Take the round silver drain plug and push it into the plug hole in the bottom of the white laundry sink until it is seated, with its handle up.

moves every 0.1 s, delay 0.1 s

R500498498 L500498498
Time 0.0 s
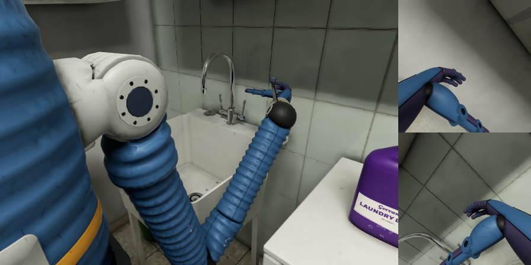C526 R561571473459498591591502541116t515473639i523611642m506611642r489611637e494658359 L295568428538506592592496462116t515527639i523389642m506389642r489389637e316643278

R500495498e501497497 L500495498e510502507
R500488498e504490494 L500488499e525500516
R501480499e506482492 L501479499e534494522
R501474499e507477492 L501474499e534488523
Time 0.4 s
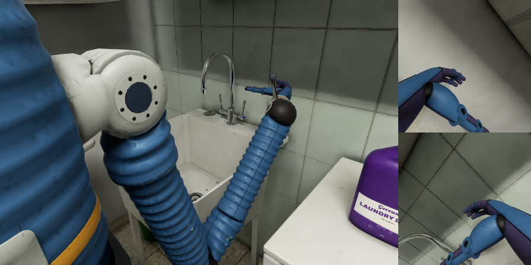C526 R561568473459498591591502541116t515473639i523611642m506611642r489611637e495657359 L295564428539506592592496462116t515527639i523389642m506389642r489388637e321643281

R500473498e506476494 L500474498e531485521
R499475498e505478494 L499477498e528484518
R499480499e503479492 L499481499e526485515
R499488499e501485490 L500489499e525490512
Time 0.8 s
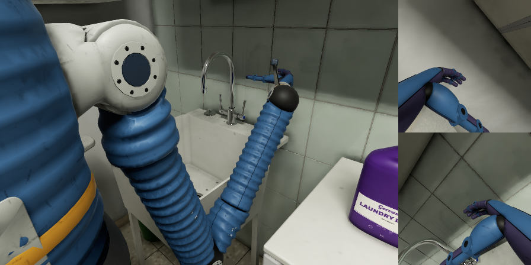C526 R561557473459498591591502541116t515473639i523611642m506611642r489611637e498647356 L295554428539506592592496462116t515527639i523389642m506389642r489388637e334637290

Le518497508
L500500498
hold
R500497498
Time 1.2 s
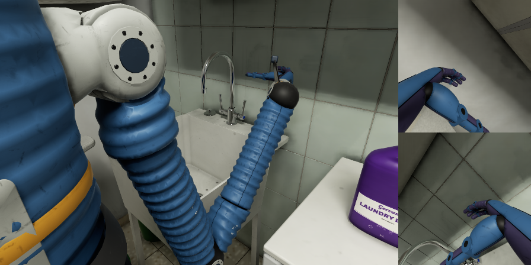C526 R561556474459498591591502541116t515473639i523611642m506611642r489611637e498643353 L295553428539506592592496462116t515527639i523389642m506389642r489388637e341634293

hold
Ri499500500m500498500
Ri497500500m499475498r500488501
Ri495500500m499442479r499450491
Ri494500500m500432453r500427464
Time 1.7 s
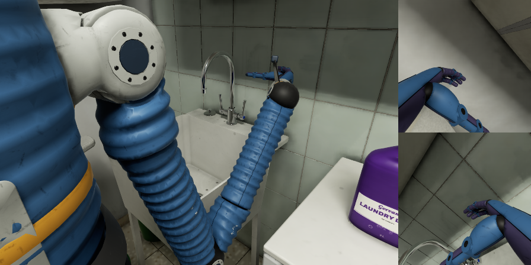C526 R561556473459498591591502541116t515473639i522611642m506605642r489609638e499643353 L295553428538506592592496462116t515527639i523389642m506389642r489388637e340635293

Ri495500500m501452449r502437437
Rm502481461r502470444
hold
Rm500499492r501500491
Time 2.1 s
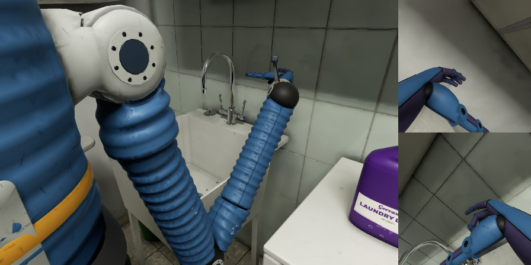C526 R561556473459498591591502541085t515473639i515611642m506535588r490531580e499643354 L295553428538506592592496462116t515527639i523389642m506389642r489388637e340635293

hold
Re493501508
Re481502522
Re473501532
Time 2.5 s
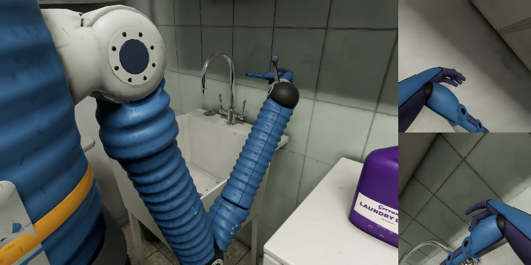C526 R561556473459498591591502541085t515473639i515611642m506534581r491531571e498643355 L295553428538506592592496462116t515527639i523389642m506389642r489388637e340635293

Re471499535
Re472497535
Re472495535
R500499498
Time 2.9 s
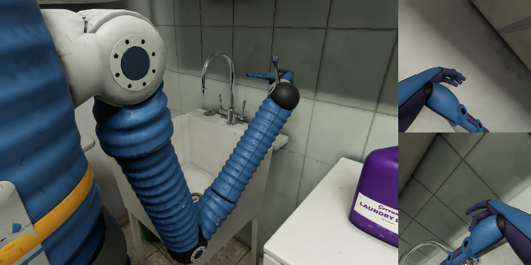C526 R561556473459498591591502541085t515473639i515611642m506534581r491531571e488643366 L296553428539506592592496462116t515527639i523389642m506389642r489388637e340635293

L499499499
R500499498
hold
R500498499
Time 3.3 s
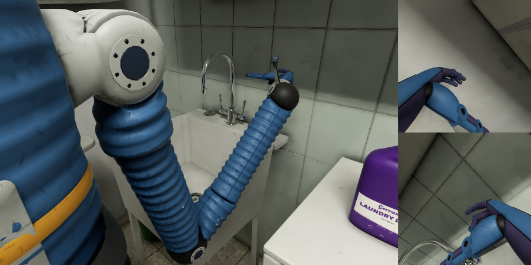C526 R561556473459498591591502541085t515473639i515611642m506534581r491531571e488643366 L295553428538506592592496462116t515527639i523389642m506389642r489388637e340635293

R500497499500499499500t500502501i500497500 L499498498
R499495501499498497500t500506502i500494500
R496491504497496494500t500509502i500491500
R490484510496494491500t500510502i500490500
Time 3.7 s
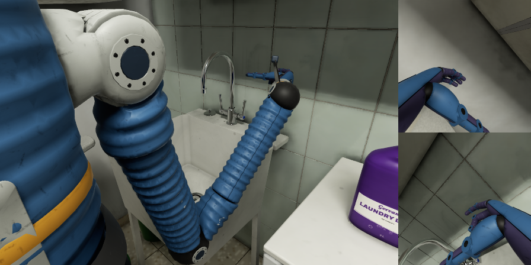C526 R561556474457500590590500543081t515475640i515608642m506534581r491531571e490643365 L295553428538506592592496462116t515527639i523389642m506389642r489388637e340635293

R483478517495492489500t500509502i500490500
R475471523494491487500t500507502i500489500
R470467528493491485500t500510500i500489500
R467465530494492484500i500489500
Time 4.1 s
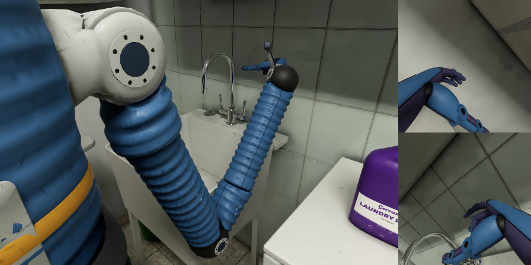C526 R553549481449514585585491552063t515487642i515595642m506534581r491531571e505639368 L295552428538506592592496462116t515527639i523389642m506389642r489388637e340635293

R465466530495493484500i500489500
R464467530496493484500t500505500i500489500
R463468531497493483500t500507499i500489500
R462471531499493482500t500509499i500489500
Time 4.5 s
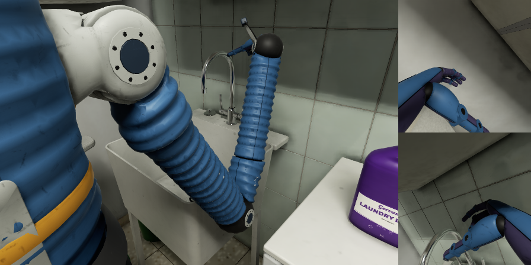C526 R539536495446534577574477563050t515492644i515580642m506534581r491531571e524629380 L295553428538506592592496462116t515527639i523389642m506389642r489388637e340635293

R461475531501494482500t500507501i500495500
R459479531502495483500t500508501i500495500
R457482530504496483500t500510501i500497500
R456485530505496483500t500511501e513480521
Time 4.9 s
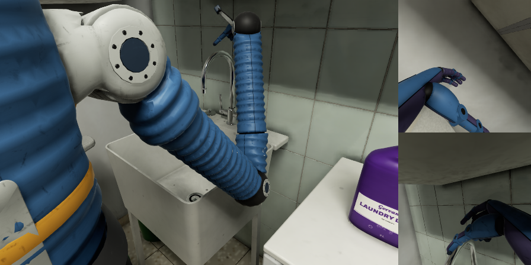C526 R523527509450548572560460569035t515503643i515571642m506534580r491531571e535617392 L295553428538506592592496462116t515527639i523389642m506389642r489388637e340635293

R455488530507497483500t499505501i500494499r500500499e510481520
R454490528508498485500t499500500i500499500e504484520 L501498498
R452491527508499487500t499502500i500501500e498486522
R453491528507500488500t499505500i500497499e494487524
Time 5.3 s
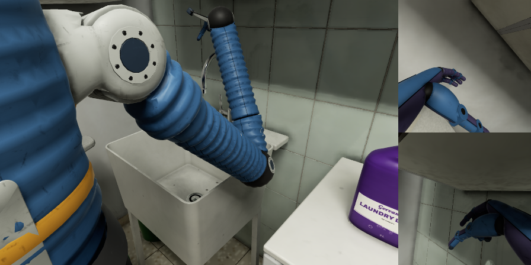C526 R504523524460554574544441568025t516510644i515565642m506535580r491531570e540609402 L295553428538506592592496462116t515527639i523389642m506389642r489388637e340635293

R454492529507501490500t500516501i501487496m501499496r500501497e490487526
R455492530507503493500t499501500i500501500m500499500r500500501e484490528
R456493532507504495500t499500500r500500501e477492530
R459492535507505498500m500499501e469495531
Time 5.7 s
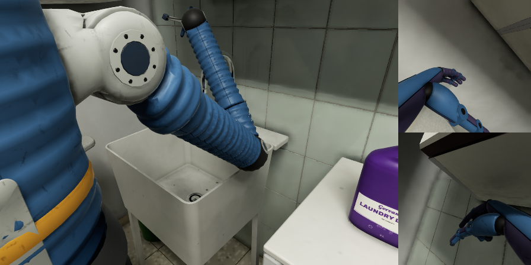C526 R485521538470553579536429561014t517518645i516559640m506536579r491532568e536602414 L295553428538506592592496462116t515527639i523389642m506389642r489388637e340635293

R463492538507506502500e459500529
R469494541508508507500t499501500e446506527
R475496542509509511500e435512522
R482498541509509513500
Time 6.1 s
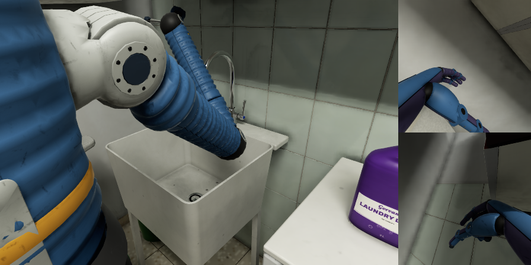C526 R470518556477545587542424550023t516514645i515568642m506535580r491531570e520601427 L295552428538506592592496462116t515527639i523389642m506389642r489388637e340635293

R490500538508509514500
R496502535507510515500
R499505532506511515500e428506508
R501508529505512515500e431501507
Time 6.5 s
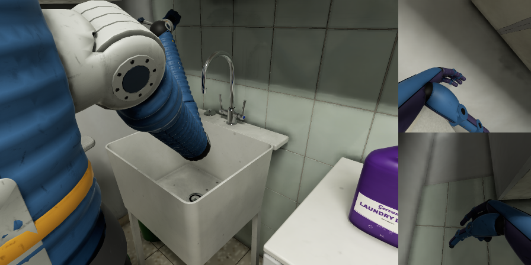C526 R466518574482530594562430535023t516514645i515568642m506535580r491531570e491606434 L295553428538506592592496462116t515527639i523389642m506389642r489388637e341635293

R504510526503513514500
R505512522502515513500
R506513518500516512500
R505516513499517510500
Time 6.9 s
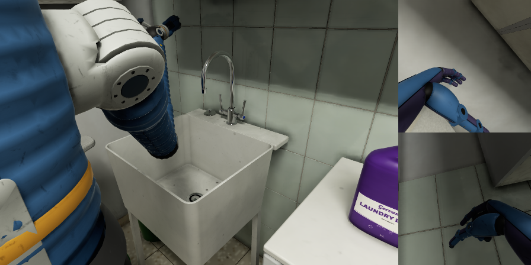C526 R467522586494523597580443518023t516514645i515568642m506535580r491531570e463605438 L295553428538506592592496462116t515527639i523389642m506389642r489388637e341635293

R507517509497517509500
R508519505495517509500
R509521502494517509500
R510525498493517509500
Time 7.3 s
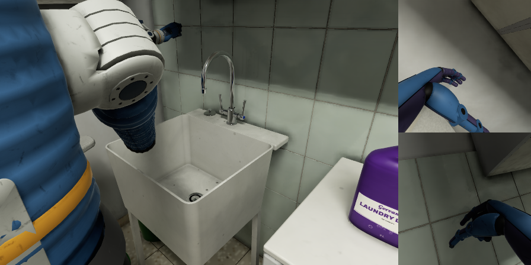C526 R471530591513526596589455500023t516514645i515568642m506535580r491531570e446599441 L295553428538506592592496462116t515527639i523389642m506389642r489388637e341635293

R512529495492516508500
R515532493490514508500
R517536491489513509500
R519538489488512510500
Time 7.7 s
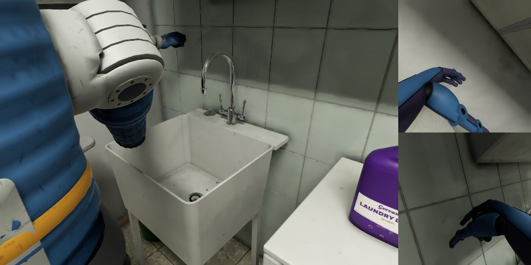C526 R476543590530539587592465484023t516514645i515568642m506535580r491531570e438595442 L295553428538506592592496462116t515527639i523389642m506389642r489388637e341635293

R521539487488512510500
R522541485487511510500
R522542484487509510500
R522542483487508510500
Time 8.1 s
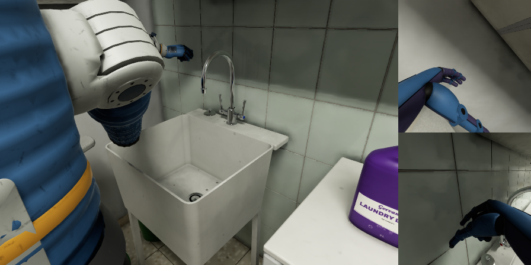C526 R485562584536558573593475473023t516514645i515568642m506535580r491531570e435594441 L295553428538506592592496462116t515527639i523389642m506389642r489388637e341635293

R522542483486508511500
R523541482486507511500
R524541481486506511500
R524541480487505511500
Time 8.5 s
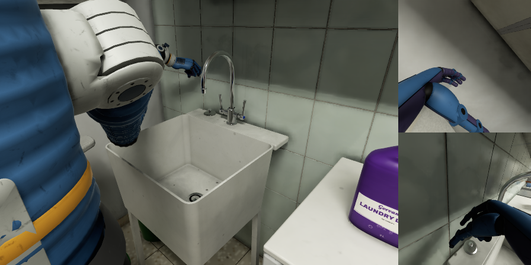C526 R494582576532576556593485467023t516514645i515568642m506535580r491531570e434593441 L295553428538506592592496462116t515527639i523389642m506389642r489388637e341635293

R523540480487504511500
R521537480487504510500
R519532482489503509500
R516526484491502508500
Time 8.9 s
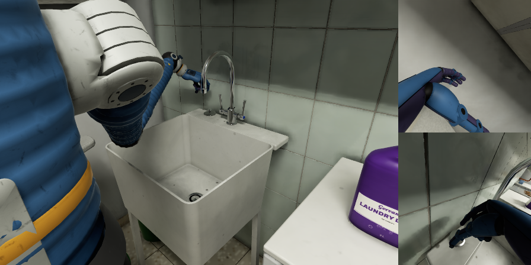C526 R503601567522589539593494463023t516514645i515568642m506535580r491531570e436594441 L295553428538506592592496462116t515527639i523389642m506389642r489388637e341635293

R513521487492502507500
R509515489494502505500
R506509492496501503500
R504503495498500502500
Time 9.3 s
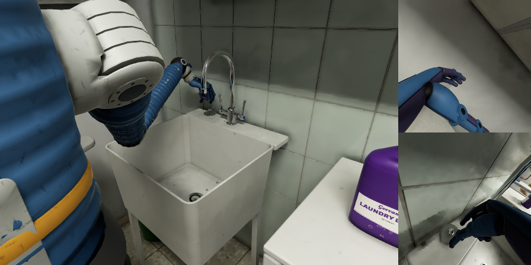C526 R508612561513595528592499461023t516514645i515568642m506535580r491531570e438594442 L295553428538506592592496462116t515527639i523389642m506389642r489388637e341635293

hold
hold
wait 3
R500496498
R500495498
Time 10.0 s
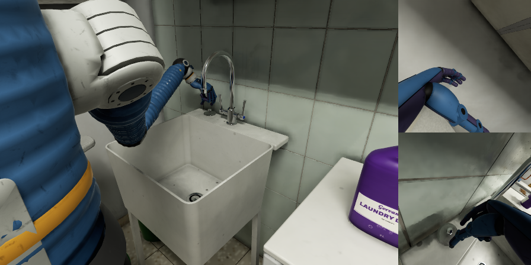C526 R509614560511596527592500461023t516514645i515568642m506535580r491531570e439594442 L295553428538506592592496462116t515527639i523389642m506389642r489388637e341635293

hold
hold
hold
Re497496502
Re485487504
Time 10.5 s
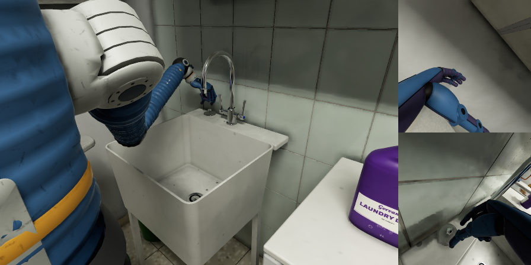C526 R509613560511596527592500461023t516514645i515568642m506535580r491531570e439594442 L295553428538506592592496462116t515527639i523389642m506389642r489388637e341635293

Re474478507
Re471473508
Re473471508
Re475470508
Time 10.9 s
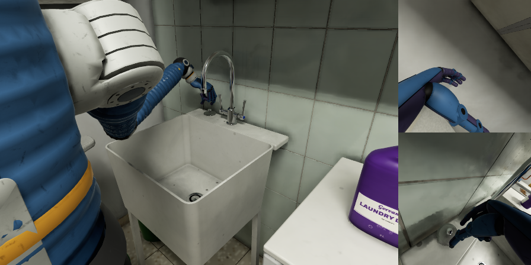C526 R510613560511596527592500461023t516514645i515568642m506535580r491531570e429587445 L295553428538506592592496462116t515527639i523389642m506389642r489388637e341635293

Re477468509
Re479467509
R500497498e482466509
Re486466509
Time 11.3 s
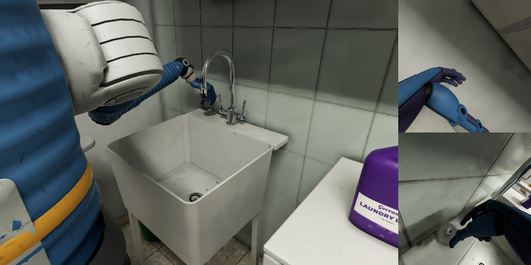C526 R509613560511596527592501461023t516514645i515568642m506535580r491531570e418573448 L295553428538506592592496462116t515527639i523389642m506389642r489388637e341635293

Re488465509
Re491466509
Re493465509
Re496466509
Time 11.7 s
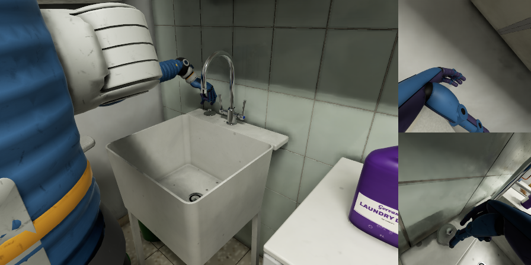C526 R509613560511596527592500461023t516514645i515568642m506535580r491531570e411557452 L295553428538506592592496462116t515527639i523389642m506389642r489388637e341635293

R500497499e499464510
Re502466510
Re503467508
Re504478506
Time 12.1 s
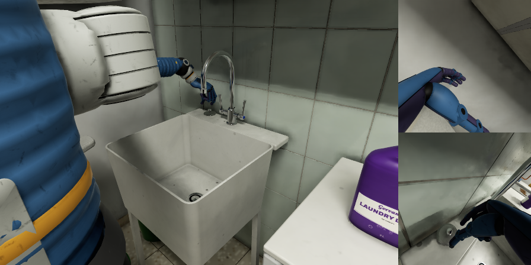C526 R510613560511596527592500461023t516514645i515568642m506535580r491531570e409541455 L295553428538506592592496462116t515527639i523389642m506389642r489388637e341635293

hold
R500498498
hold
hold
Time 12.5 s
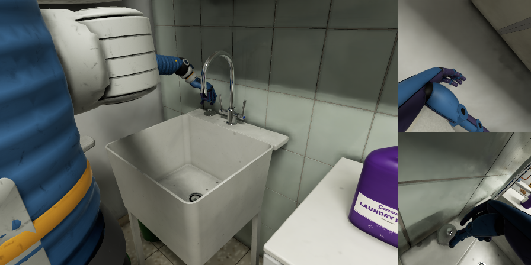C526 R509613560511596527592500461023t516514645i515568642m506535580r491531570e410534457 L295553428538506592592496462116t515527639i523389642m506389642r489388637e341635293

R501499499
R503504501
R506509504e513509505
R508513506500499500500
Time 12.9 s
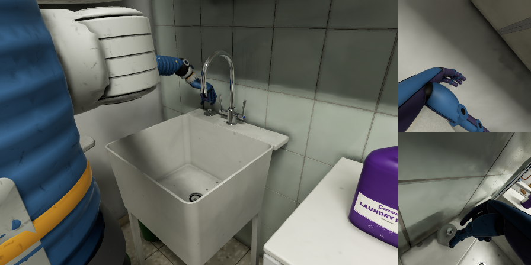C526 R510614560512596527592500461023t516514645i515568642m506535580r491531570e410535457 L295553428538506592592496462116t515527639i523389642m506389642r489388637e341635293

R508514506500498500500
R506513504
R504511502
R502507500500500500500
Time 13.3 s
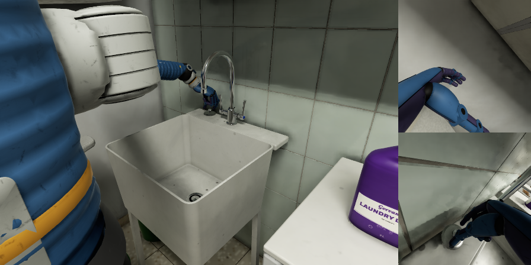C526 R513621563511596526593500462023t516514645i515568642m506535580r491531570e416539459 L295553428538506592592496462116t515527639i523389642m506389642r489388637e341635293

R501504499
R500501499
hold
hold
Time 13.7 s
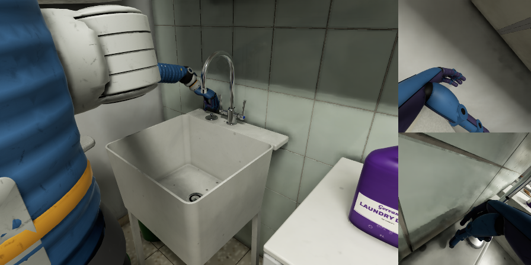C526 R514624564511596526593499462023t516514645i515568642m506535580r491531570e417542459 L295553428538506592592496462116t515527639i523389642m506389642r489388637e341635293

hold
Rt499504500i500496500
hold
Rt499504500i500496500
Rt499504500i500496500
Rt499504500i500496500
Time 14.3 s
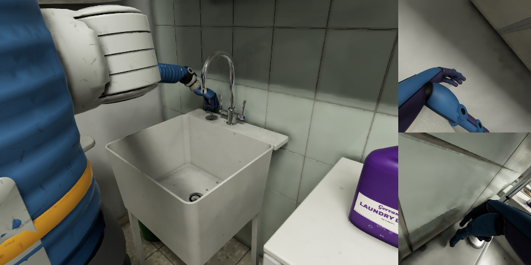C526 R514624564511596526593500462019t516516645i515564642m506536580r491531570e417542459 L295553428538506592592496462116t515527639i523389642m506389642r489388637e341635293

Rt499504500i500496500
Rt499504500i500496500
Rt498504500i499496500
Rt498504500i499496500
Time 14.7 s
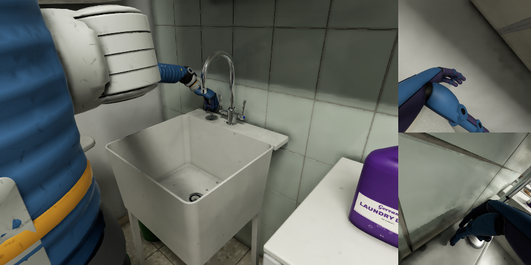C526 R514624564511596526593500462015t516518645i515560642m506536580r491531570e417542459 L295553428538506592592496462116t515527639i523389642m506389642r489388637e341635293

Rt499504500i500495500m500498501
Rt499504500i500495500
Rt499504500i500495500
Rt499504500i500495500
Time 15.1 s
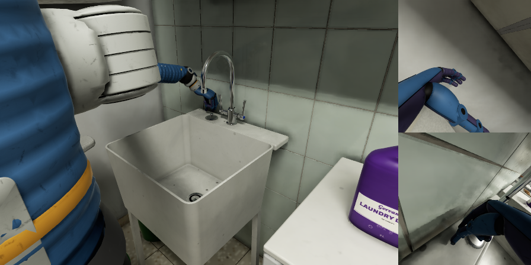C526 R514624564511596526593499462010t516520645i515555642m506536580r491531570e417542459 L295553428538506592592496462116t515527639i523389642m506389642r489388637e341635293

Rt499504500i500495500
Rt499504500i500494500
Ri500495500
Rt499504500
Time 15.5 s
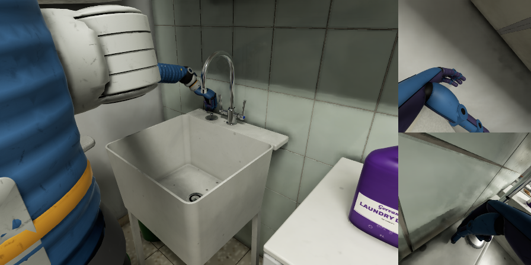C526 R514624564511596526593499462004t516523645i515549643m506535580r491531570e417542459 L295553428538506592592496462116t515527639i523389642m506389642r489388637e341635293

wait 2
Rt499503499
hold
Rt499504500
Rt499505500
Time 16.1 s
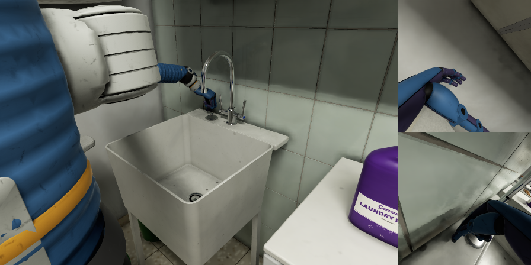C526 R514624564511596526593500462000t516527644i515545642m506535580r491531570e417542459 L295553428538506592592496462116t515527639i523389642m506389642r489388637e341635293

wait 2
R496492494500501500500t499500500i500509500e497496499
R491485489500503500500t499496500i500512500
R489481485500507500500t499493500i500515500
R491481483500511500500t499490500i500513500
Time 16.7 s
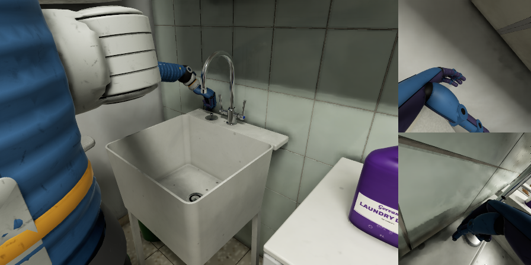C526 R512622562512596526592500460001t516528645i516552642m506535581r491531570e414539458 L295553428538506592592496462116t515527639i523389642m506389642r489388637e341635293

R493483483501513500500t499490500i500512500
R495487484500514500500e498498499
R498490486500514500500
R500492487500513500500
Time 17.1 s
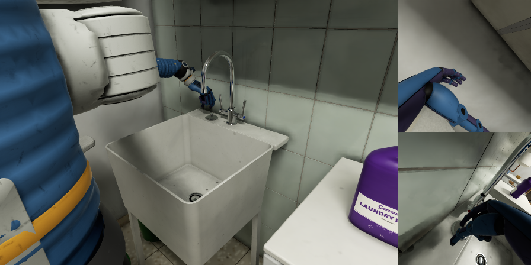C526 R508615555516596524583500445018t516517645i516567642m506534581r491531570e410537456 L295553428538506592592496462116t515527639i523389642m506389642r489388637e341635293

R500495488500511500500
R500496489500509500500
R500497489500506500500
R500497489500504500500
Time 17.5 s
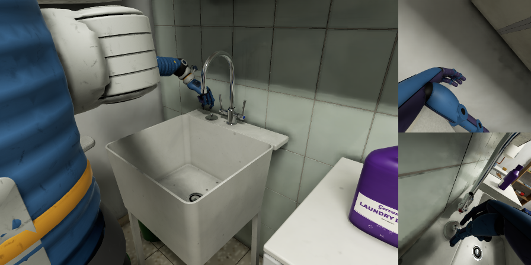C526 R508614550520596522573500432020t516516645i516568642m506534581r491531570e409537456 L295553428538506592592496462116t515527639i523389642m506389642r489388637e341635293

R500498492
hold
hold
hold
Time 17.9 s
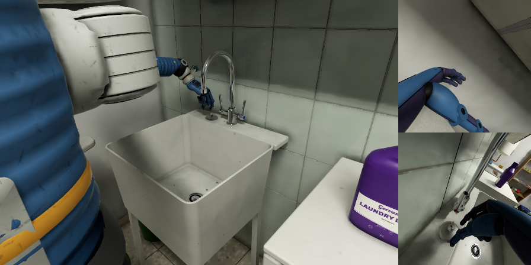C526 R508614548521596521570500429020t516516645i516568642m506534581r491531570e408537455 L295553428538506592592496462116t515527639i523389642m506389642r489388637e341635293

R506503499e509501506
R511508499e512505506
R513512498500501501500
R512512498499501501500
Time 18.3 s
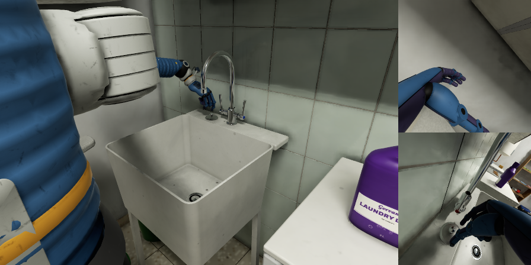C526 R511616548521596521570500429020t516516645i516568642m506534581r491531570e410538456 L295553428538506592592496462116t515527639i523389642m506389642r489388637e341635293

R509512498
R505510498
R503507498
R503505498
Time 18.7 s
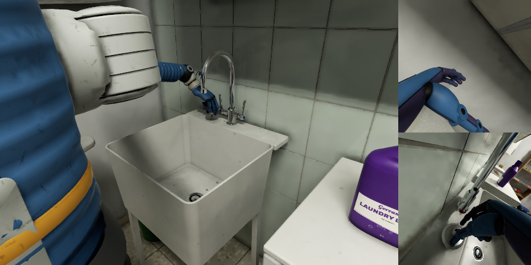C526 R514622548520596519570500428020t516516645i516568642m506534581r491531570e414541458 L295553428538506592592496462116t515527639i523389642m506389642r489388637e341635293

hold
hold
Ri500498500
Ri500495500
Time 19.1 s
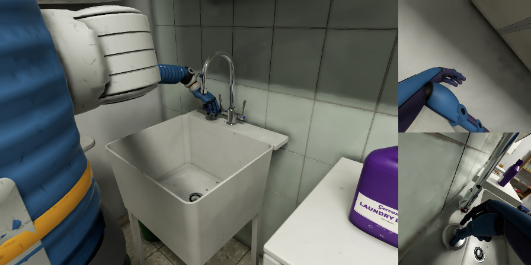C526 R515624547520596519570500428020t516516645i516568642m506534581r491531570e415543458 L295553428538506592592496462116t515527639i523389642m506389642r489388637e341635293

hold
Ri500495500
Ri500495500
Ri500495500
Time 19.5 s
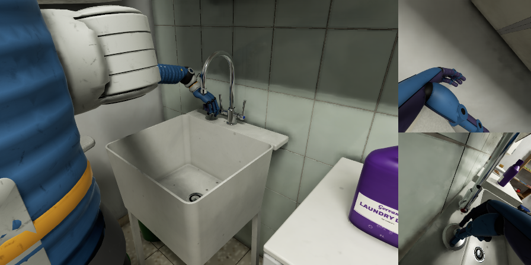C526 R515624547520596519570500428017t516516645i516563642m506533581r491531570e415543458 L295553428538506592592496462116t515527639i523389642m506389642r489388637e341635293

Ri500495500
Ri500495500
Ri500495500
Ri499494500
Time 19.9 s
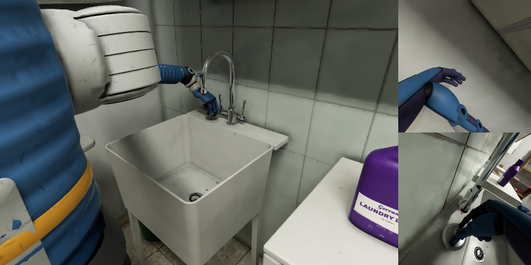C526 R515624547520596519570500428014t516516645i516557643m506533581r491531570e415543458 L295553428538506592592496462116t515527639i523389642m506389642r489388637e341635293

Ri499494500
Ri500498499
Rt499506500i501494497m501501498r500500499
Rt499513501i501489495m501500496r500500496
Rt500518500i502485493
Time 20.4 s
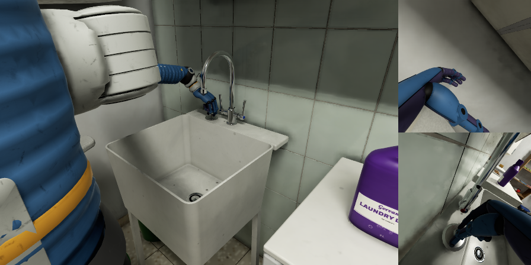C526 R515624547520596519570500428013t516516645i515553642m506534581r491531570e415543458 L295553428538506592592496462116t515527639i523389642m506389642r489388637e341635293

Rm500500496r500500496
Rt499516500i503484493m500500496r500501496
Ri502484493m500500496
R500498499t498513500i501486494m500500496r500501497
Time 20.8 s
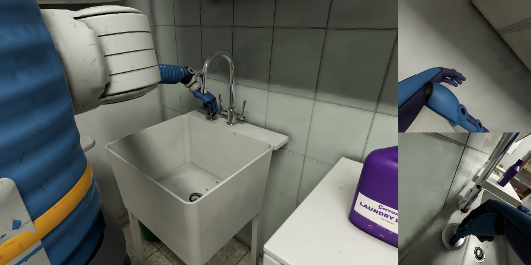C526 R515624547520596519570500428009t517519645i516553642m506534578r491532565e415543458 L295553428538506592592496462116t515527639i523389642m506389642r489388637e341635293

R500497499t498505500i500492497r500501497
R498492498m501500496r500501497
R496487498m501500496r500501497e499494501
R492482497r500501498e495492499
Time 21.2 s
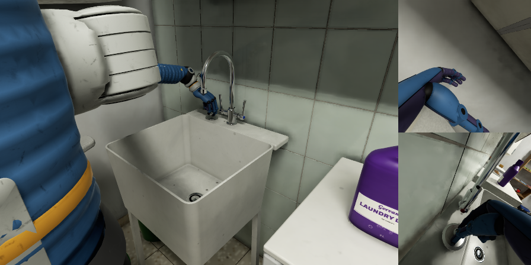C526 R515623547520596519570500428010t516519644i515553642m506534577r491533561e415543458 L295553428538506592592496462116t515527639i523389642m506389642r489388637e341635293

R489480496e492492497
R488482497m500500496r499502499e493493498
R491485497
R496491498
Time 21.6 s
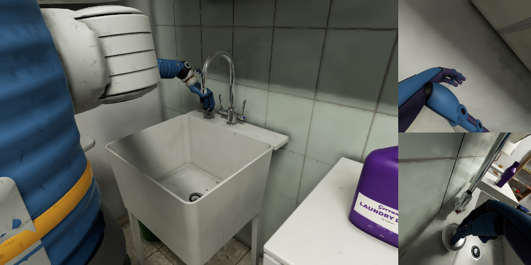C526 R511616547520596520570500428010t516519644i515553642m506534577r491534559e410537456 L295552428538506592592496462116t515527639i523389642m506389642r489388637e341635293

hold
Rm501500496
hold
R499497496
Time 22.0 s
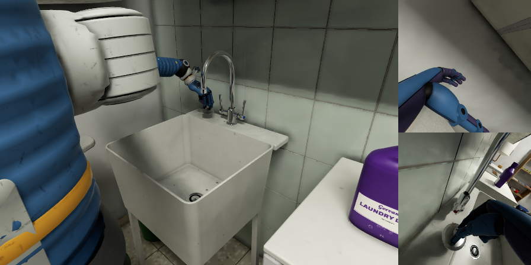C526 R510615547520596519570500428010t516519644i515553642m506534575r490536558e410537456 L295553428538506592592496462116t515527639i523389642m506389642r489388637e341635293

R498497488
R497497477
R495498466500502500500e480499488
R495500459500504500500e477499485
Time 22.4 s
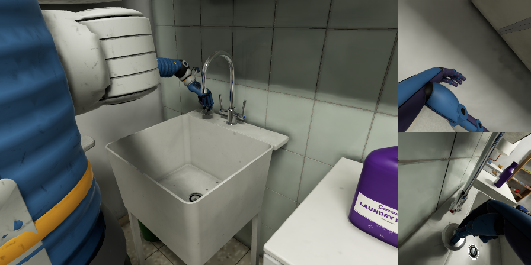C526 R509615542520596520570500428010t516519644i515553642m506534575r490536558e405537454 L295553428538506592592496462116t515527639i523389642m506389642r489388637e341635293

R495505453500506500500t498506501i501491497m500500496e477502484
R495513450500509500500e479506484
R495520451500512500500t498508500i501490496e484511486
R496526453499514500500t499510500i502489495m501500496e489516488
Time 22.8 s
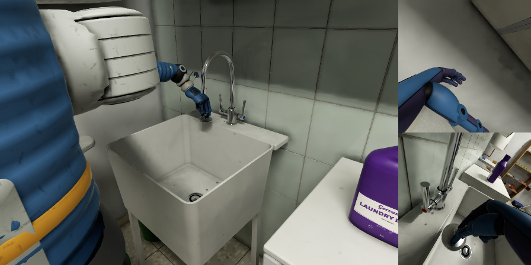C526 R506618524522596519563501423010t516518645i515553643m506533574r490536558e394536447 L295553428538506592592496462116t515527639i523389642m506389642r489388637e341635293

R496533458499516500500t499512500i502488495e495521491
R495538463499517500500t499513500i502486494m501500496e500523494
R495542468499517500500t499515500i501485493r500500499e505525497
R495544472500517500500t499515501i502484493e508525499
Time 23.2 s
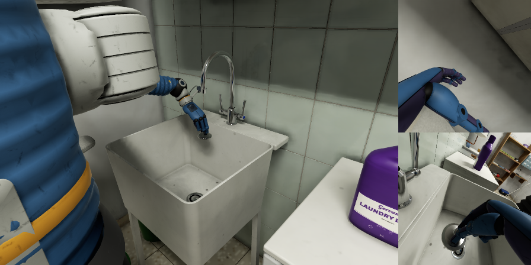C526 R504632506525596513545500410009t516519645i516552642m506533573r490536558e391543443 L295553428538506592592496462116t515527639i523389642m506389642r489388637e341635293

R495547476500515500500e510526500
R493549478500514501500m500500496e512528500
R491549480500512501500e512528499
R490548481500510500500e511526498
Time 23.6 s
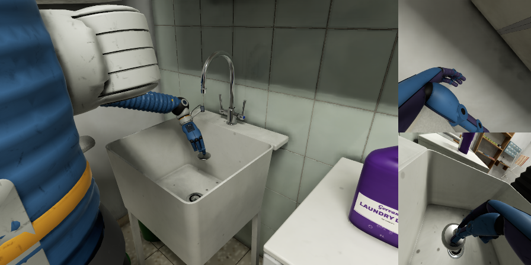C526 R501653495528596507523500403008t516519645i516552642m506533572r490536557e394554442 L295553428538506592592496462116t515527639i523389642m506389642r489388637e341635293

R489548482500508500500e509525496
R488546482500506501500e508526494
R487542484500504501500t500515500m501501497e506525492
R488536487e505521492
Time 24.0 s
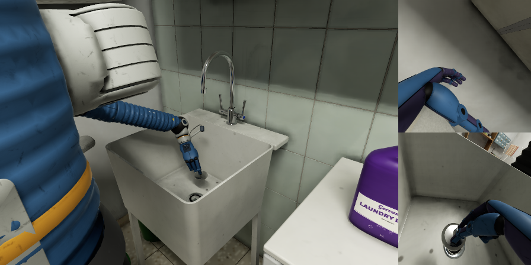C526 R496675487529596503510500401009t516519645i516552642m506534571r490536557e397564440 L295553428538506592592496462116t515527639i523389642m506389642r489388637e341635293

R489530489e504518493
R491524491e503515494
R492517493t500512500i501487494m500501497
R494511495t499506500i500491497
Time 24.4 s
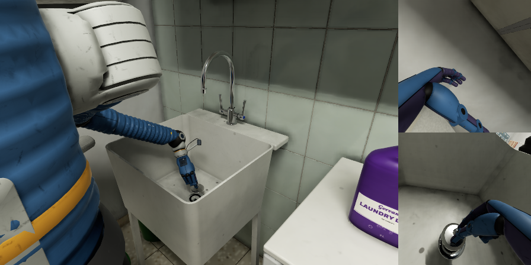C526 R492689483528596502509500400009t516520645i516552642m507534570r490536557e398572436 L295553428538506592592496462116t515527639i523389642m506389642r489388637e341635293

R497504497t499505500i500493497
Rm501501497r500500501
hold
hold
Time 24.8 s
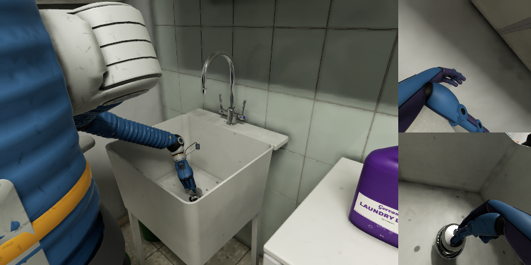C526 R490693482528596502509500400010t516518645i515553642m506535569r490536557e398574435 L295553428538506592592496462116t515527639i523389642m506389642r489388637e341635293

R500503498
R500509497
R500512497
R500511497
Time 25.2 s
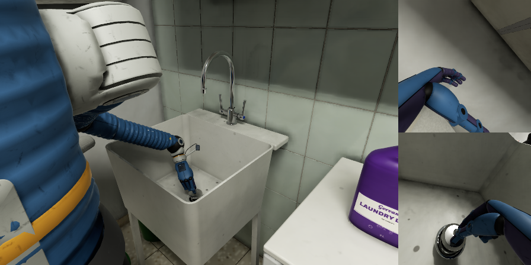C526 R490695482528596502509500400011t516518645i515553642m507535569r490536558e399575435 L295553428538506592592496462116t515527639i523389642m506389642r489388637e341635293

R500510497e507507501
R500508498
R500505499
R500503499
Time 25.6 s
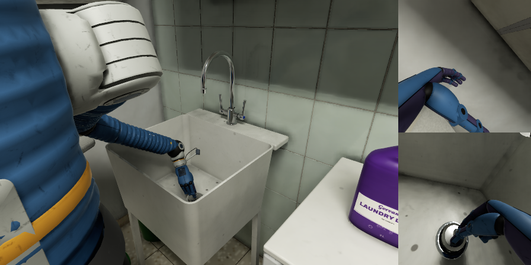C526 R490700481528596502509500400011t516518645i515553642m507535569r490536558e401578435 L295553428538506592592496462116t515527639i523389642m506389642r489388637e341635293

R500503500
R500503499
R500503499t499507500m500501498
R500503499t498509500i501491497
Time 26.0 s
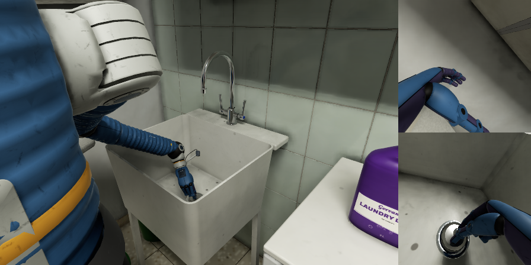C526 R490702481528596502509500400011t516518645i515552642m507535569r490536558e402579434 L295552428538506592592496462116t515527639i523389642m506389642r489388637e341635293

Rt498511500i501490496
Rt499512501i502488496m500501497
R501502499t498514501i502487495
Rt499515500i503485494r500500499
Ri502485494
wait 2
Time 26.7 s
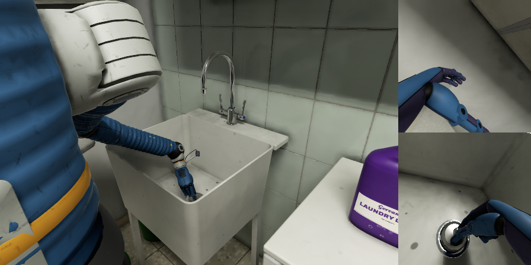C526 R490702481528596503509500400010t516519644i515553642m506537567r490536557e402580434 L295553428538506592592496462116t515527639i523389642m506389642r489388637e341635293

R501500499
R501499499t499511501i502489496
R501499499t500503501i501496499m500500499
Rt500499500i500500499m500500499
Ri500501500m500500499
Rt500499500m501500500
Rt500499500i500501500m501500500
Rt500497500i500502500m500500499
Rt499493499i500509499m500500502r500498504
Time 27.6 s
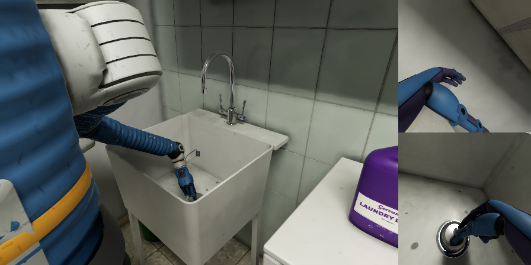C526 R490702481528596502509500400014t517517645i515555643m507537567r490536557e402580434 L295553428538506592592496462116t515527639i523389642m506389642r489388637e341635293

Rt498490499i500514500m500501505r500498506
Rt498493499i500511500m500500506r500499508
Rt499498500i500505500m500496507r501499507
Rt499503500m500497506r501498506
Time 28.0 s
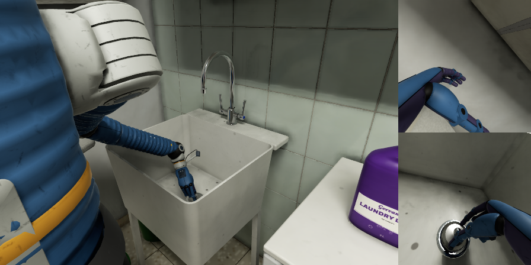C526 R490702481528596502509500400029t516508644i515568642m507537571r490534563e402580434 L295553428538506592592496462116t515527639i523389642m506389642r489388637e341635293

Rt499504500m500498505r501498504
Rt499504500m500499504r500499503
Rt499504500m500499504
Rt499503500m500500503
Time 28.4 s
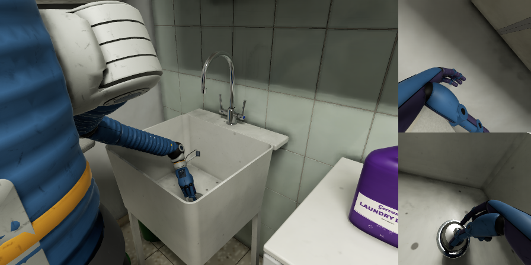C526 R490702481528596502509500400025t516512644i515568642m506535577r491532570e402580434 L295553428538506592592496462116t515527639i523389642m506389642r489388637e341635293

R500496499
R499491499
R499484498
R501477498e493487503
R504470497e491483504
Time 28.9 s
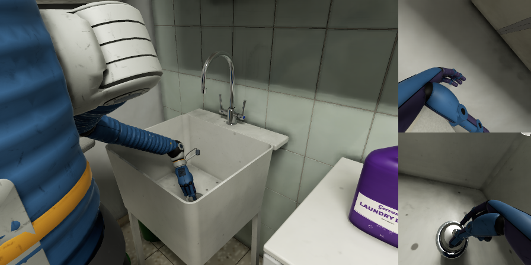C526 R490699481528596503509500400023t516513644i515568642m506535578r491532570e400578434 L295553428538506592592496462116t515527639i523389642m506389642r489388637e341635293

R508462496e490480504
R513456493e489479504
R520453490e492478506
R525454487e494479506
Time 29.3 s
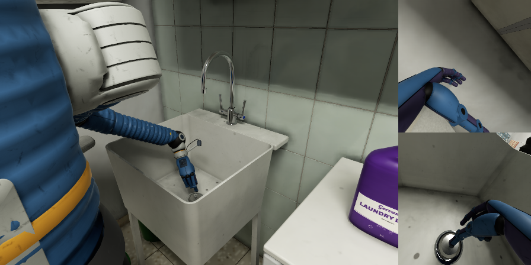C526 R493684479528596503509500400023t516514644i515568642m506535578r491532570e395569436 L295552428538506592592496462116t515527639i523389642m506389642r489388637e341635293

R529455484e498482507
R530458481e500485507
R529463479e501487507
R527467479e502490506
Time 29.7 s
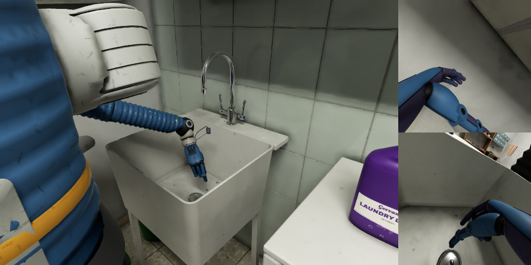C526 R504666473528596503509500400023t516514644i515568642m506535578r491532570e393559439 L295552428538506592592496462116t515527639i523389642m506389642r489388637e341635293

R523473481e502492505
R519478483
R514483487
R509487491
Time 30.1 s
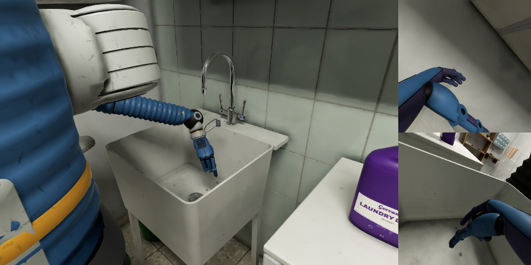C526 R514655465528596503509500400023t516514644i515568642m506535578r491532570e394555441 L295553428538506592592496462116t515527639i523389642m506389642r489388637e341635293

R505492495
hold
hold
hold
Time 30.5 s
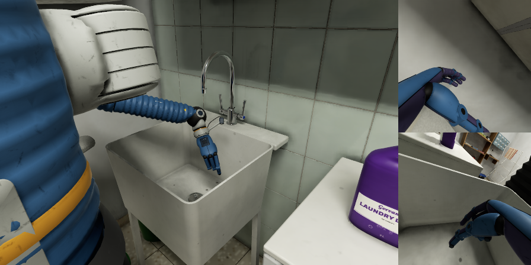C526 R517652463528596503509500400023t516514644i515568642m506535578r491532570e394554442 L295553428538506592592496462116t515527639i523389642m506389642r489388637e341635293

hold
hold
hold
hold
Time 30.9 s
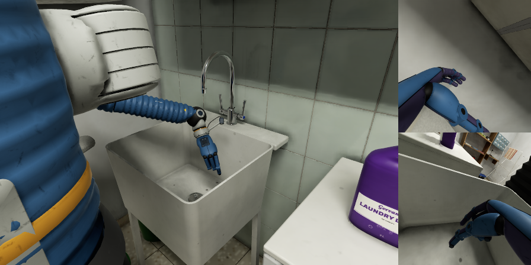C526 R517652463528596502509500400023t516514644i515568642m506535578r491532570e394554442 L295553428538506592592496462116t515527639i523389642m506389642r489388637e341635293

hold
hold
hold
hold
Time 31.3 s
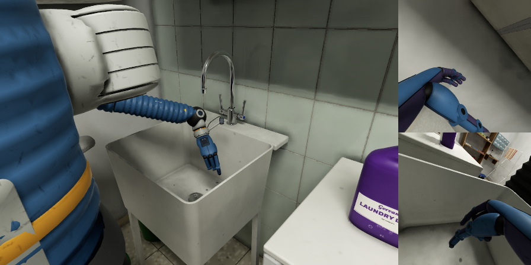C526 R517652463528596502509500400023t516514644i515568642m506535578r491532570e394554442 L295553428538506592592496462116t515527639i523389642m506389642r489388637e341635293

hold
hold
hold
hold
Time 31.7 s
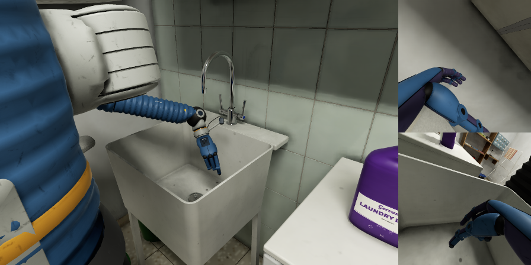C526 R517652463528596502509500400023t516514644i515568642m506535578r491532570e394554442 L295553428538506592592496462116t515527639i523389642m506389642r489388637e341635293

done
